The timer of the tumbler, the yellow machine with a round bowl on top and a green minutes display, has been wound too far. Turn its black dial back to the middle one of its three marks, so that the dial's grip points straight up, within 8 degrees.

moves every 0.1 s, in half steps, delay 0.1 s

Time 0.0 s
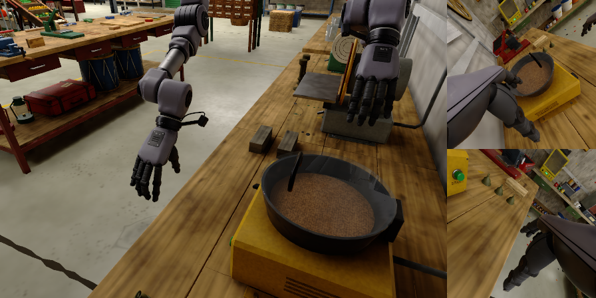C534 R464617388499600500461500408096t515488623i526605624m505606625r484606622l460602603e474536486 L577567396500600500539500592096t515512623i526395624m505394625r484394622l460398603e624544486

hold
B501497500
B503488500
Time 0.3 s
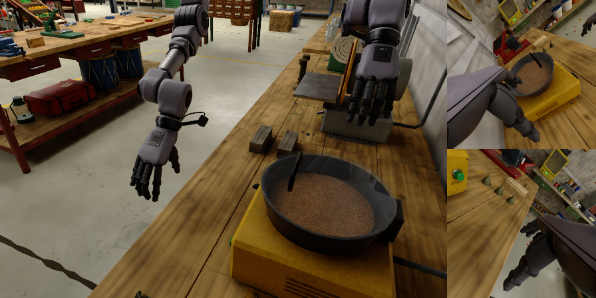C534 R464617388499600500461500408096t515488623i526605624m505606625r484606622l460602603e474536486 L577567396500600500539500592096t515512623i526395624m505394625r484394622l460398603e623544486

B506475500
B508462501
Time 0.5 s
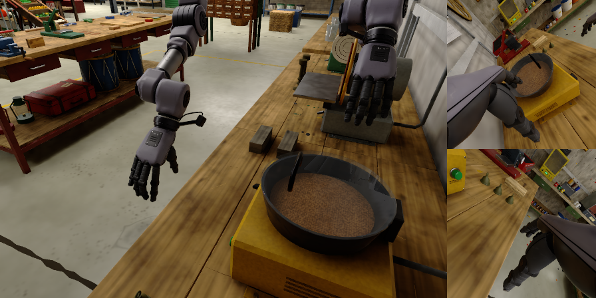C534 R459617388499600500461500408096t515488623i526605624m505606625r484606622l460602603e469536487 L572567397500600500539500592096t515512623i526395624m505394625r484394622l460398603e618544487

B511453501
B513445501
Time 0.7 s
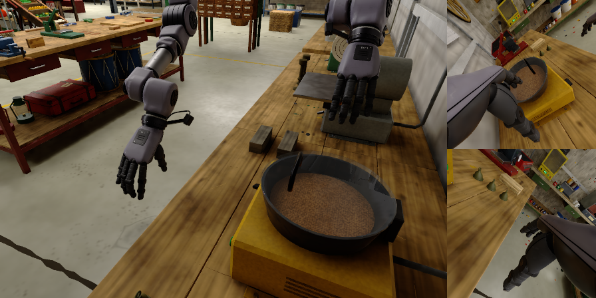C534 R449617390499600500461500408096t515488623i526605624m505606625r484606622l460602603e459536488 L562567399500600500539500592096t515512623i526395624m505394625r484394622l460398603e609544489

B514440500
B515436501
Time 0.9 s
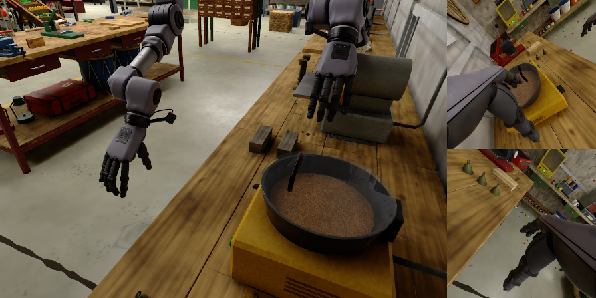C534 R433617393499600500461500408096t515488623i526605624m505606625r484606622l460602603e447536490 L546567401500600500539500592096t515512623i526395624m505394625r484394622l460398603e596544491

B515436501
B514439501
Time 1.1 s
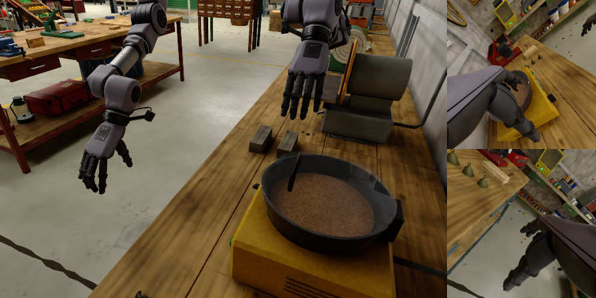C534 R419617395499600500461500408096t515488623i526605624m505606625r484606622l460602603e432536493 L532567404500600500538500592096t515512623i526395624m505394625r484394622l460398603e582544494

B512446500
B511453500
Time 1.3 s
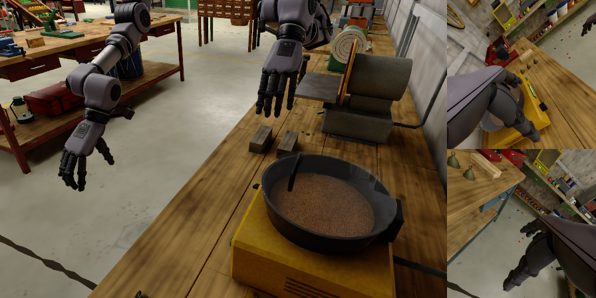C534 R410617397499600500461500408096t515488623i526605624m505606625r484606622l460602603e420536495 L523567406500600500538500592096t515512623i526395624m505394625r484394622l460398603e570544496

B509463501
B506474501
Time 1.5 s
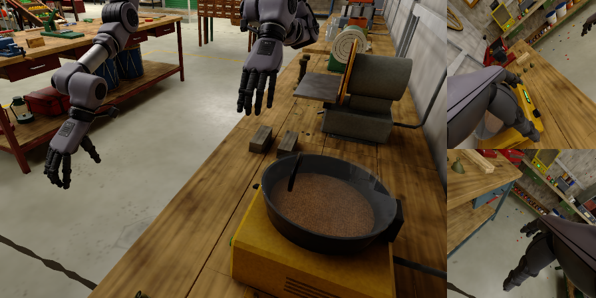C534 R401617398499600500461500408096t515488623i526605624m505606625r484606622l460602603e412536496 L514567407500600500538500592096t515512623i526395624m505394625r484394622l460398603e561544497

B503487500
hold
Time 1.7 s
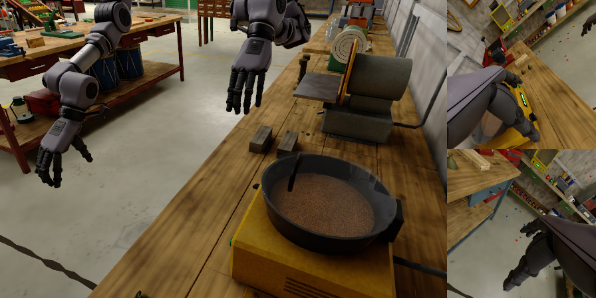C534 R398617399499600500461500408096t515488623i526605624m505606625r484606622l460602603e408536497 L511567408500600500538500592096t515512623i526395624m505394625r484394622l460398603e557544498

hold
hold
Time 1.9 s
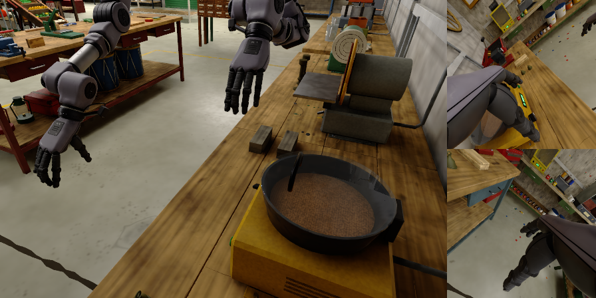C534 R399617398499600500461500408096t515488623i526605624m505606625r484606622l460602603e408536497 L512567407500600500538500592096t515512623i526395624m505394625r484394622l460398603e558544498

hold
hold
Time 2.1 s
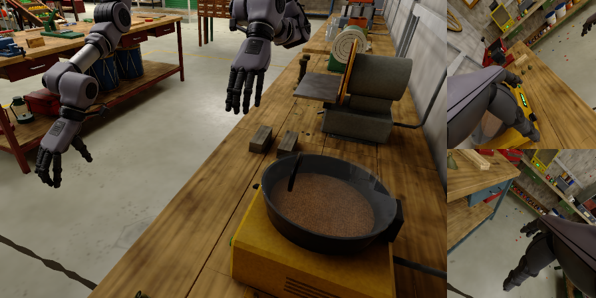C534 R399617398499600500461500408096t515488623i526605624m505606625r484606622l460602603e408536497 L512567407500600500538500592096t515512623i526395624m505394625r484394622l460398603e558544498

hold
L499510496503504493500t500498501i500502501m500502500r500502500l500501501
L497520490504508485500t500495501i499505501m500506500r501506500l501504502
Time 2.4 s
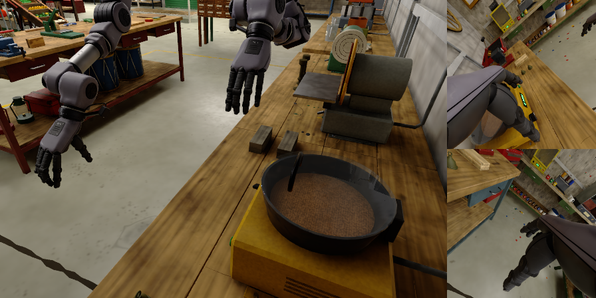C534 R399617398499600500461500408096t515488623i526605624m505606625r484606622l460602603e408536497 L512567407501600500539500592096t515512623i526395624m505394625r484394622l460398603e556545498

L494530485506512478500t500492501i499508501m500509500r501509500l501506503
L493538483510516473500t500490501i499510500m500510500r501510500l502507503
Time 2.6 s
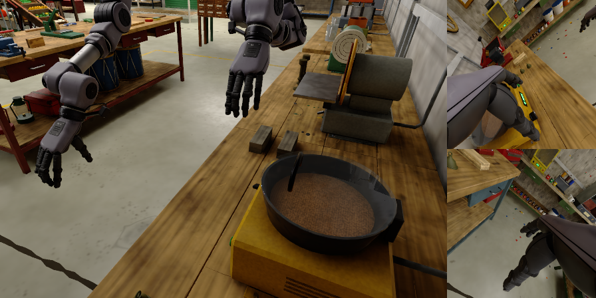C534 R398617398499600500461500408096t515488623i526605624m505606625r484606622l460602603e408536497 L511570406507600502542496591095t515509624i526399626m505398625r484398622l461401605e549548496

L489542481509518469500t500489500i499510500m500511500r501510500l501506503
L488542479510518469500t500489500i499510500m500511500r501511500l501506502
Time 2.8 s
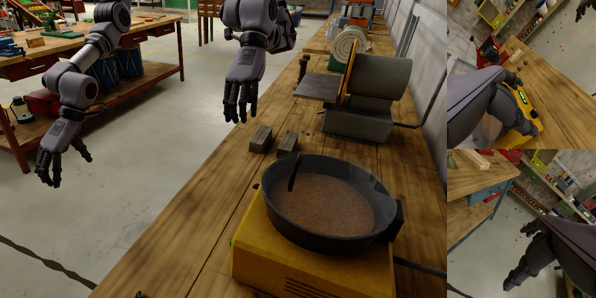C534 R399617398499600500461500408096t515488623i526605624m505606625r484606622l460602603e408536497 L511574404518598505547487588083t515502625i525405626m505404625r485404622l462405607e538551493

L489544481510518469500t500489500i499510500m500511500r501511500l501506502
L490544480510518469500t500489500i499511500m500511500r501511500l502508502
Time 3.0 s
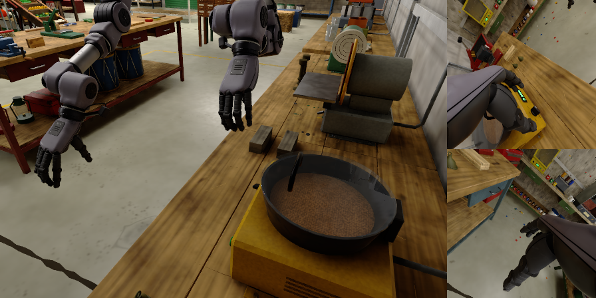C534 R398617398499600500461500408096t515488623i526605624m505606625r484606622l460602603e408536497 L510579402529595507550479584069t515495624i524411626m505411625r485411622l463409608e529552491

L490546483510518469500t500489500i499511500m500511500r501511500l502509501
L490546483508518470500t500490500i499511500m500511500r501511500l502510501
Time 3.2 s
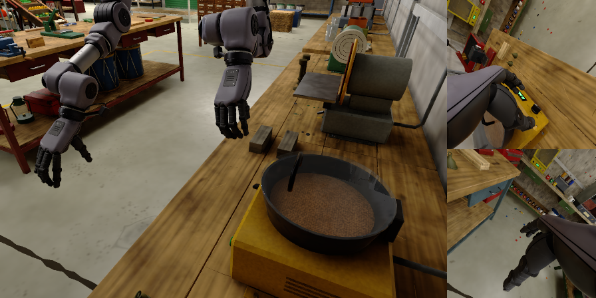C534 R398617398499600500461500408096t515488623i526605624m505606625r484606622l460602603e408536497 L510585400543590508553468578052t515487625i523420626m505419625r486419622l464415609e521552489

L490546483508518470500t500498500i500502500m500501500r500505500l502510500
L490544480510516469500t501487498i499507499m500504499r500504500l502508500
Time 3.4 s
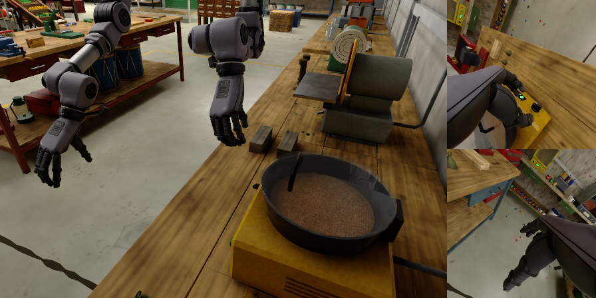C534 R398617398499600500461500408096t515488623i526605624m505606625r484606622l460602603e408536497 L509590398553584507554459573043t515483625i523425626m505425625r487425622l465421610e515552487

L490546480510518469500t500501500i500502500m500502500l500500499
L489546481508518470500t500498500i500503500m500504500r500502500l500501500
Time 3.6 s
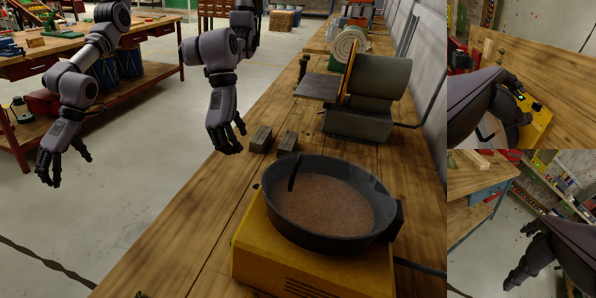C534 R398617398499600500461500408096t515488623i526605624m505606625r484606622l460602603e408536497 L508594395563577507553450568036t516477624i523428625m505425625r487426622l466425609e509551484

L493546483509518471500t500495499i500504499m500502500l500502500
L496544483511518470500t501481496i499510498m500504499
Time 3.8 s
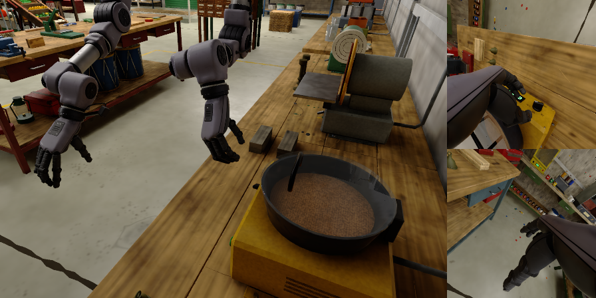C534 R398617398499600500461500408096t515488623i526605624m505606625r484606622l460602603e408536497 L508598394570572506552444565038t515480624i523427625m505427625r487427622l466424609e505549481

L498542484510518469500t499500500i500501500m500501500
L501540484508518470500t499506501i500496501
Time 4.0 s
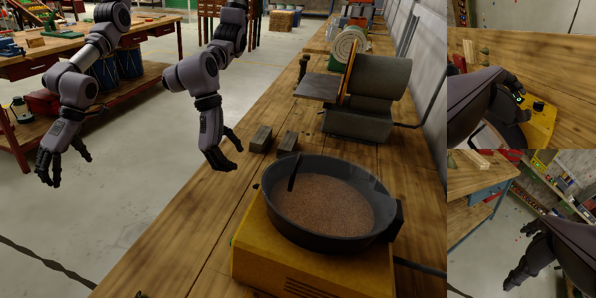C534 R398617398499600500461500408096t515488623i526605624m505606625r484606622l460602603e408536497 L508603392579561503548434558022t516468622i522434624m505429625r487427622l466427609e502548478

L504540485508520470500
L505538487509518471500
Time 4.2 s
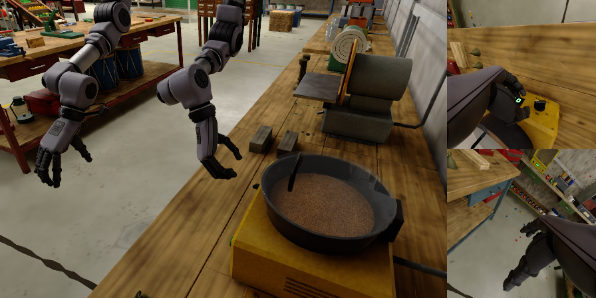C534 R398617398499600500461500408096t515488623i526605624m505606625r484606622l460602603e408536497 L508607390586551499544427552034t515478624i523428625m505428625r487427622l466427609e499546475

L507538490509518471500m500499500
L510534490509518471500
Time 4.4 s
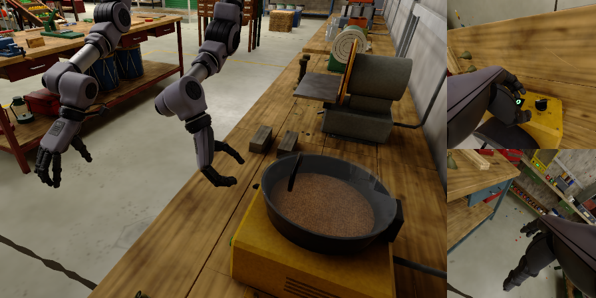C534 R398617398499600500461500408096t515488623i526605624m505606625r484606622l460602603e408536497 L509610389591542495539421547036t515479624i523428625m505428625r487427622l466427609e497544471

L513526493508514477500
L508516494505510487500
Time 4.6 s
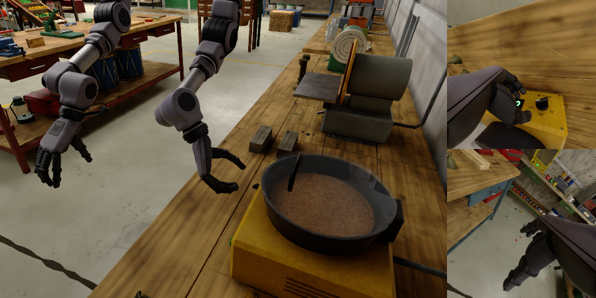C534 R398617398499600500461500408096t515488623i526605624m505606625r484606622l460602603e408536497 L510613388594534492535416543036t515479624i523428625m505427625r487427622l466427609e496542468

L505508497503506493500
hold
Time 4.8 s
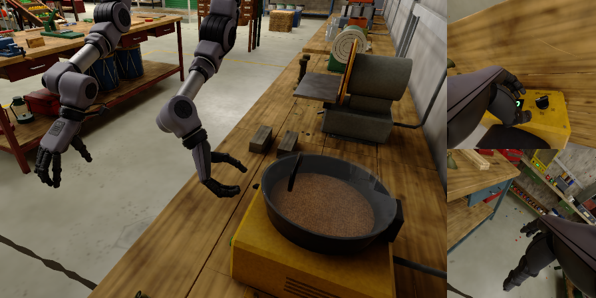C534 R398617398499600500461500408096t515488623i526605624m505606625r484606622l460602603e408536497 L511614387595530489532414540036t515479624i523428625m505427625r487427622l466427609e495541466

L500500500
hold
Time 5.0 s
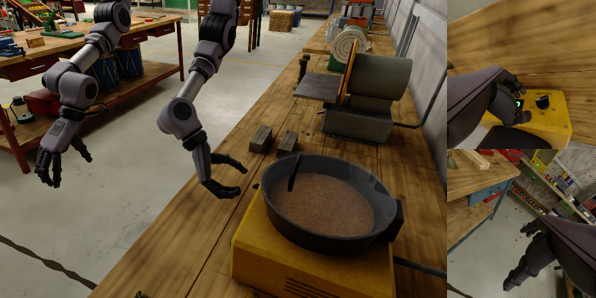C534 R398617398499600500461500408096t515488623i526605624m505606625r484606622l460602603e408536497 L511614387595530489532414540036t515479624i523428625m505427625r487427622l466427609e495541466

hold
hold
L517518513t500497500i500504500m500503500r500504500l501503500
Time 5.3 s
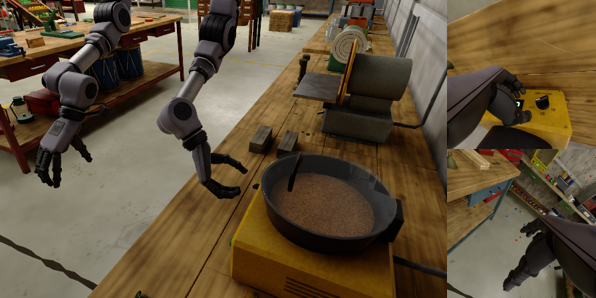C534 R398617398499600500461500408096t515488623i526605624m505606625r484606622l460602603e408536497 L511614387595530489532414540036t515479624i523428625m505427625r487427622l466427609e495541466

L534534523497502500500t500496500i500505500m500505500r500505500l501505500
L540536528t500496500i500505500r500505500
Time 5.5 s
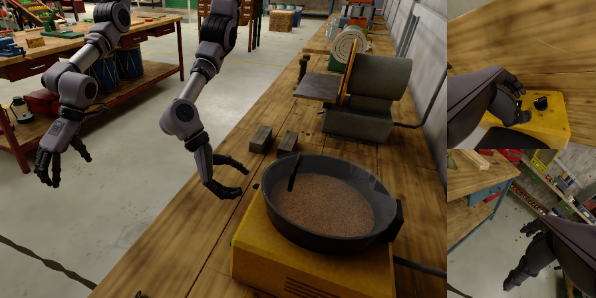C534 R398617398499600500461500408096t515488623i526605624m505606625r484606622l460602603e408536497 L515617389595530488532415541032t515477624i522431625m505430625r487430622l467429609e497543468

L536530523t500496500i500505500m500505500r500505500l501505500
L530522518t500497500i500505500m500505500r500505500l501505500
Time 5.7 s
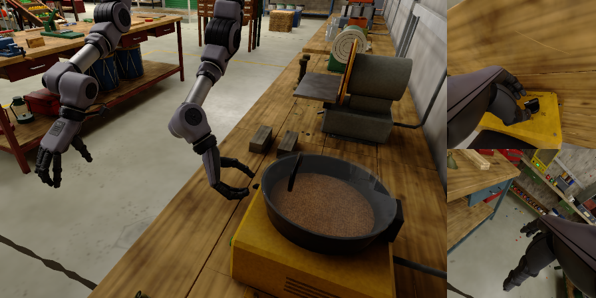C534 R398617398499600500461500408096t515488623i526605624m505606625r484606622l460602603e408536497 L519621392595530488532415541027t515475624i522433625m505432625r487433622l468432609e500544471

L524516513t500497500i500505500m500505500r500505500l501505500
L513510508t500497500i499505500m500505500r500505500l501505500
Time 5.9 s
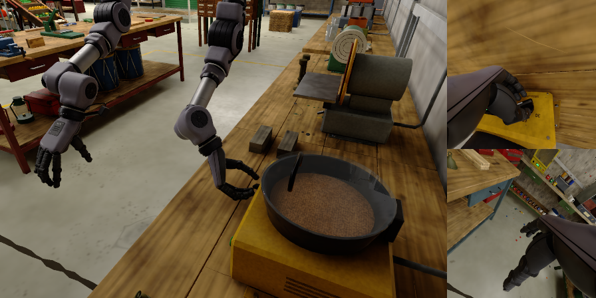C534 R398617398499600500461500408096t515488623i526605624m505606625r484606622l460602603e408536497 L521623393595530488532415541022t515473624i522436625m505436625r488436622l468435609e502545472

Lt500496500i499505500m500505500r500505500l501505500
Lt500496500i499505500m500505500r500505500l501505500
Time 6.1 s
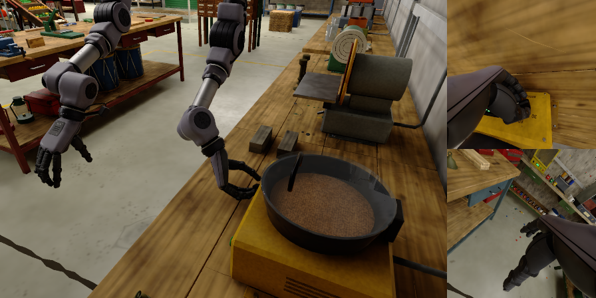C534 R398617398499600500461500408096t515488623i526605624m505606625r484606622l460602603e408536497 L522623394595530488532415541016t515470624i522440626m505439625r488440622l469439609e502546472

Lt500496500i499506500m500505500r500505500l501505500
Lt500496500i500501499m500505500r500505500l501506500
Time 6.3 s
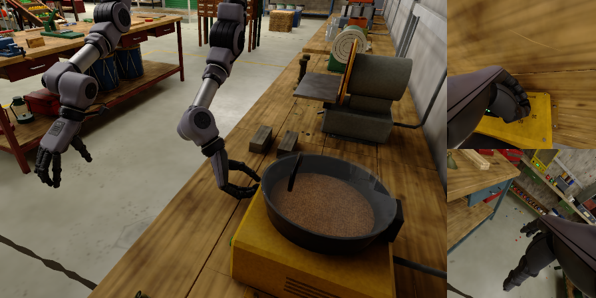C534 R398617398499600500461500408096t515488623i526605624m505606625r484606622l460602603e408536497 L522623394595530488532415541013t515469624i521441626m505441626r488442622l470441609e502546472

Lt500496500i500500499m500500499r500501500l501506500
Lt500496500i500500499m500499499l501505500
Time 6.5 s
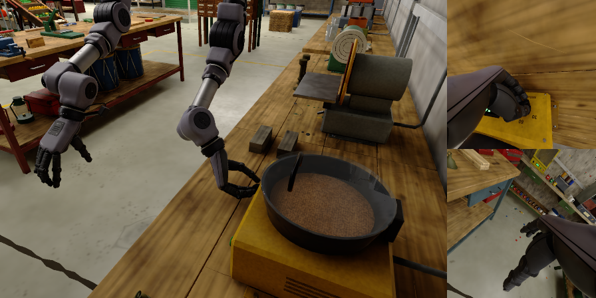C534 R398617398499600500461500408096t515488623i526605624m505606625r484606622l460602603e408536497 L522623394595530488533415541010t515466624i522441625m505442626r488443622l470445610e502545472

Lt500496500r500500499
Lt500496500
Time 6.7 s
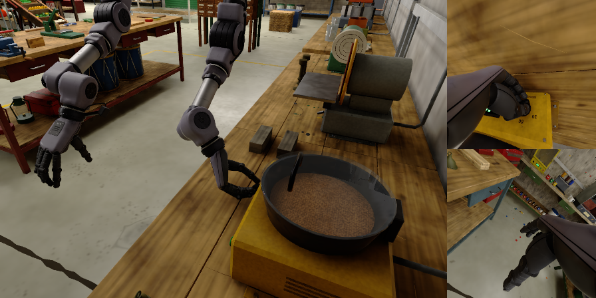C534 R398617398499600500461500408096t515488623i526605624m505606625r484606622l460602603e408536497 L522623394595530488532415541009t515464624i522440626m505440625r488442622l471448610e502545472

Lt500496500
Lt501494498i500504499m500502500r500502499l499497500
Lt502481492i499511496m500505498r500503499
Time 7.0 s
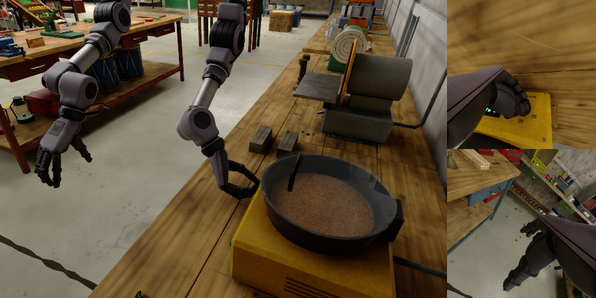C534 R398617398499600500461500408096t515488623i526605624m505606625r484606622l460602603e408536497 L522623394595530488532415541007t515462624i522441625m505441625r488442622l471447609e502546472

L500500500498500501500t504470485i499517493m500509496r500505498
L498500501489500505500t504469484i499518492m500509496
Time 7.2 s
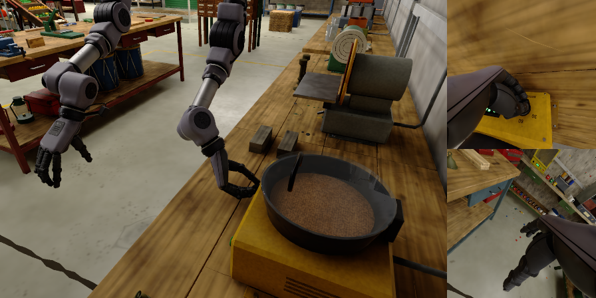C534 R399617398499600500461500408096t515488623i526605624m505606625r484606622l460602603e408536497 L522623394595530488532415541005t515461624i521441625m505441625r488442622l470445610e502546472

L498500501480500510500t504469484i498519492m500510496r500505498
L498500501472502513500l500501500
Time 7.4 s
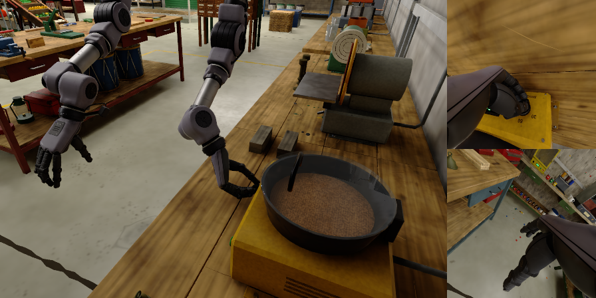C534 R399617398499600500461500408096t515488623i526605624m505606625r484606622l460602603e408536497 L522623394593532486535419547004t515461623i521441625m505442625r488442621l470445610e504547476

L498500501466502514500
L498500501463500514500
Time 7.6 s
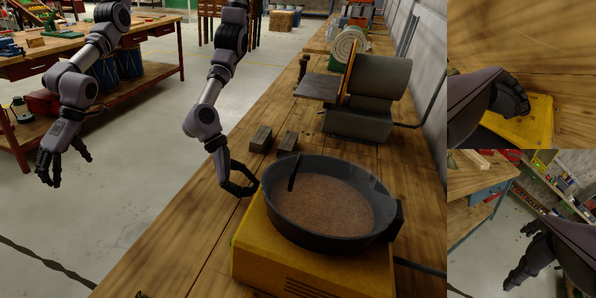C534 R399617398499600500461500408096t515488623i526605624m505606625r484606622l460602603e408536497 L522623394592535481540427556004t515461623i521442625m505442625r488442621l470445610e507550482

L498500501463500514500
L498498501463500514500
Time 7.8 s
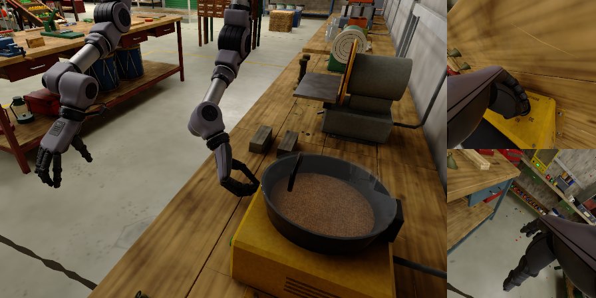C534 R399617398499600500461500408096t515488623i526605624m505606625r484606622l460602603e408536497 L522623394589538475544441567004t515460623i521441625m505442625r488442622l470446610e509551486

L498498501464500516500
L498498501463500514500
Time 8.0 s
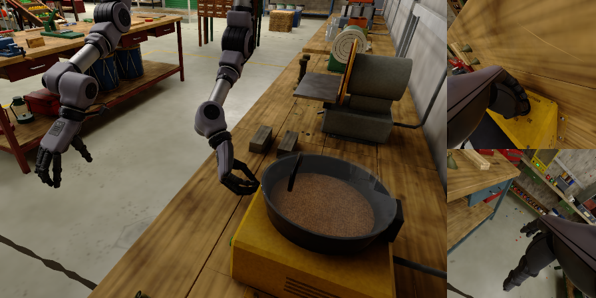C534 R399617398499600500461500408096t515488623i526605624m505606625r484606622l460602603e408536497 L522623394587539471546450573004t515460623i521441625m505441625r488442622l470446610e512552490

L498498501463500514500
L498498501463500514500
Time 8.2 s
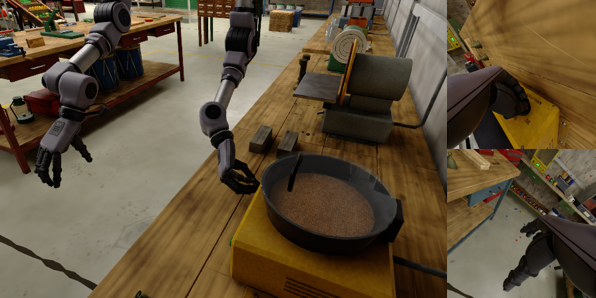C534 R399617398499600500461500408096t515488623i526605624m505606625r484606622l460602603e408536497 L522623394585540466549462579004t515460623i521441625m505441625r488442622l470446610e515553493

L498498501463500514500
L498498501463502514500
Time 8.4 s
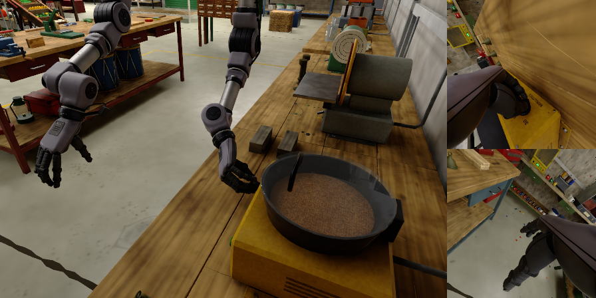C534 R399617398499600500461500408096t515488623i526605624m505606625r484606622l460602603e408536497 L522624393583540460551479584004t515460623i521441625m505441625r488442622l470446610e518553494

L498498501466502514500
L498498501469500512500t505471485m500510495
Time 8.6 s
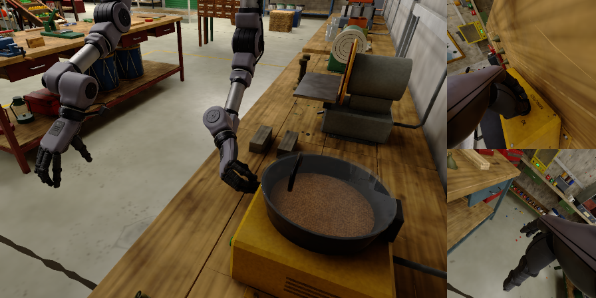C534 R399617398499600500461500408096t515488623i526605624m505606625r484606622l460602603e408536497 L522624393581539456552489585004t515460623i521441625m505441626r488442622l470446610e521553495

L498498501475500510500
L498496501486500505500
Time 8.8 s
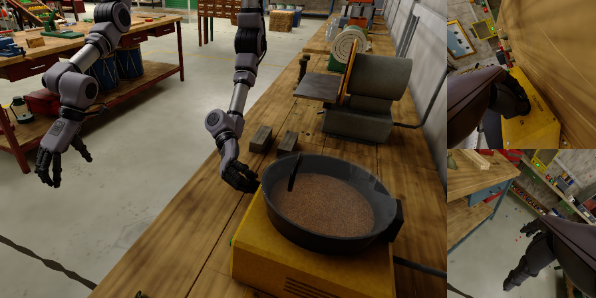C534 R398617398499600500461500408096t515488623i526605624m505606625r484606622l460602603e408536497 L522624393579538452552499585004t515460623i521441625m505441625r488442621l470446610e522553494

hold
hold
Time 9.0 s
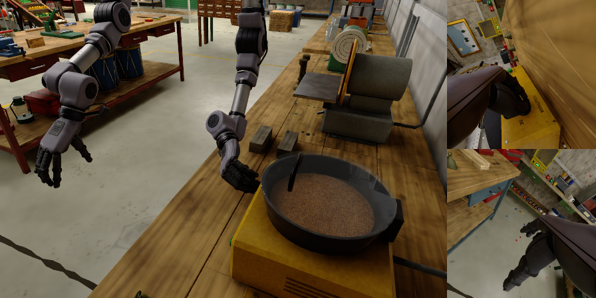C534 R398617398499600500461500408096t515488623i526605624m505606625r484606622l460602603e408536497 L522624393579538451552501585004t515460623i521441625m505441625r488442621l470446610e522553494

L496496501t502484494i499510496m500505497r500502499
L492494503t500499500i500500501m500501500r500500501
L489492508t500501500i500499500m500499500r500499500l500499500
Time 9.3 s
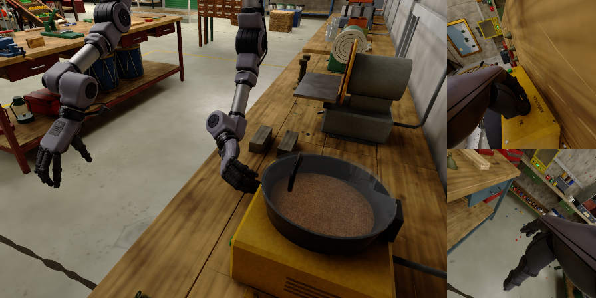C534 R399617398499600500461500408096t515488623i526605624m505606625r484606622l460602603e408536497 L521623394579538451552501585006t515462624i522440626m505440626r488442622l470446610e522553494

L482486513
L474474519t500501499i500499499m500499499r500498499l500498500
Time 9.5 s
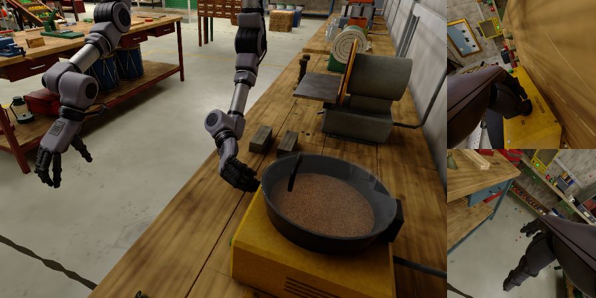C534 R398617398499600500461500408096t515488623i526605624m505606625r484606622l460602603e408536497 L519622395579538451552501585006t515461624i522440626m505440626r488442622l470445610e521553497

L466458522i500498500r500498500l500498500
L451442528t500507501i500495500m500495500r500495500l499495500
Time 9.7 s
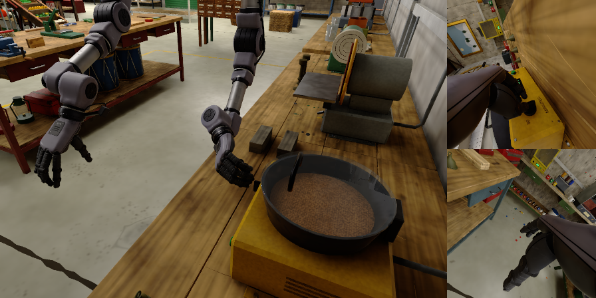C534 R398617398499600500461500408096t515488623i526605624m505606625r484606622l460602603e408536497 L515616398579538451552501585008t515462623i522439625m505439625r488440621l470444610e520554501

L443432531t500511501i501492500m500492500r499492500l498491500
L446436531t500513501i501490500m500490500r499490500l497486500
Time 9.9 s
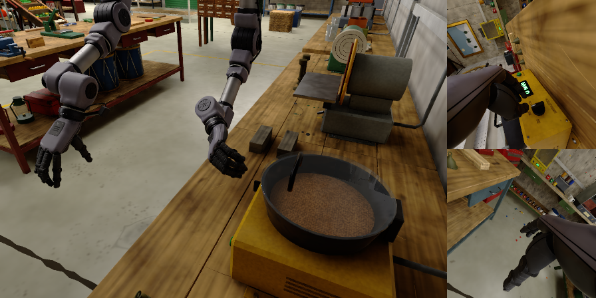C534 R398617398499600500461500408096t515488623i526605624m505606625r484606622l460602603e408536497 L510611401579538451552501585016t515467624i522436625m505436625r488437621l469440610e517554508

L459448525t500513500i501489500m500489500r499490500
L478468514t500512500i501489500m500489500r499489500l498490500
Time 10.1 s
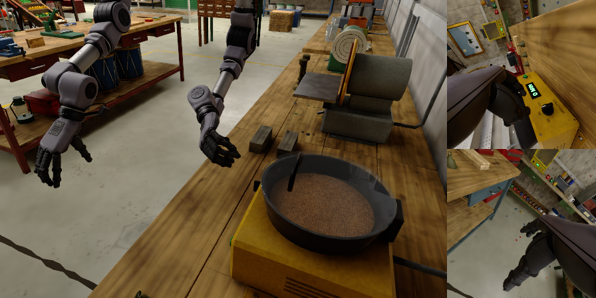C534 R398617398499600500461500408096t515488623i526605624m505606625r484606622l460602603e408536497 L505604404579538451552501585034t515477624i523427625m505427625r487429621l467430610e513554513

Lt500509500i501493500m500493500l498490500
Li500497500
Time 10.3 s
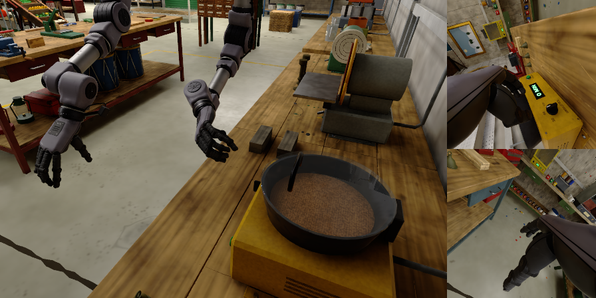C534 R398617398499600500461500408096t515488623i526605624m505606625r484606622l460602603e408536497 L504603404579538452552501585045t515482624i523422625m505422625r487423621l466424610e513553514

hold
hold
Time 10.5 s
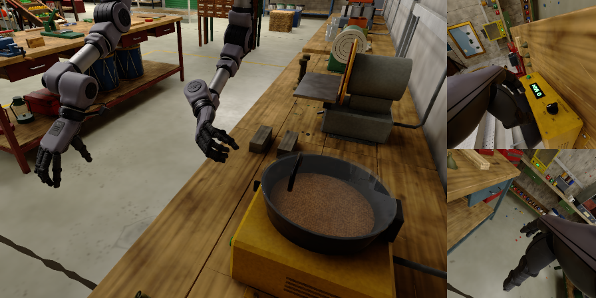C534 R398617398499600500461500408096t515488623i526605624m505606625r484606622l460602603e408536497 L504603404579538451552501585046t515484624i523422625m505422625r486422621l465421610e513553514

hold
hold
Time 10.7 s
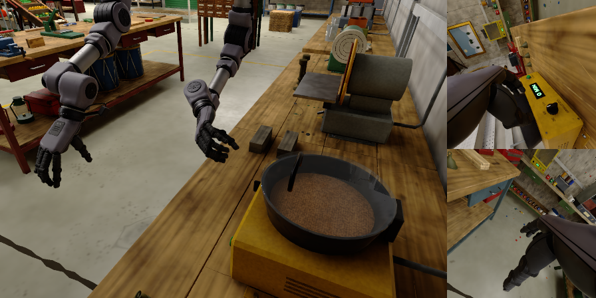C534 R398617398499600500461500408096t515488623i526605624m505606625r484606622l460602603e408536497 L504603404579538451552501585047t515484624i523422625m505422625r486422621l465421610e513553514

hold
hold
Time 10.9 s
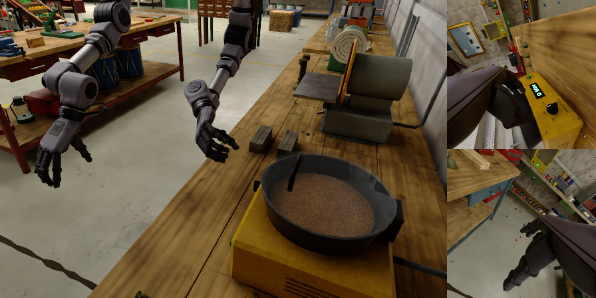C534 R398617398499600500461500408096t515488623i526605624m505606625r484606622l460602603e408536497 L504603404579538451552501585047t515484624i523422625m505422625r486422621l465421610e513553514

hold
hold
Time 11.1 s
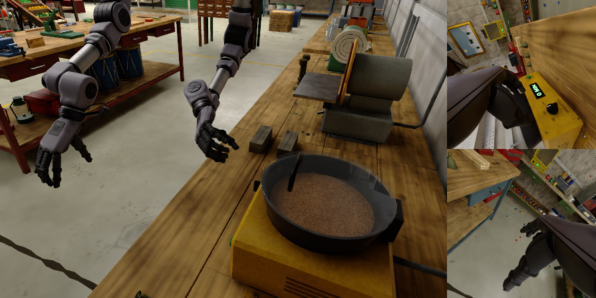C534 R398617398499600500461500408096t515488623i526605624m505606625r484606622l460602603e408536497 L504603404579537451552501585047t515484624i523422625m505422625r486422621l465421610e513553514

done
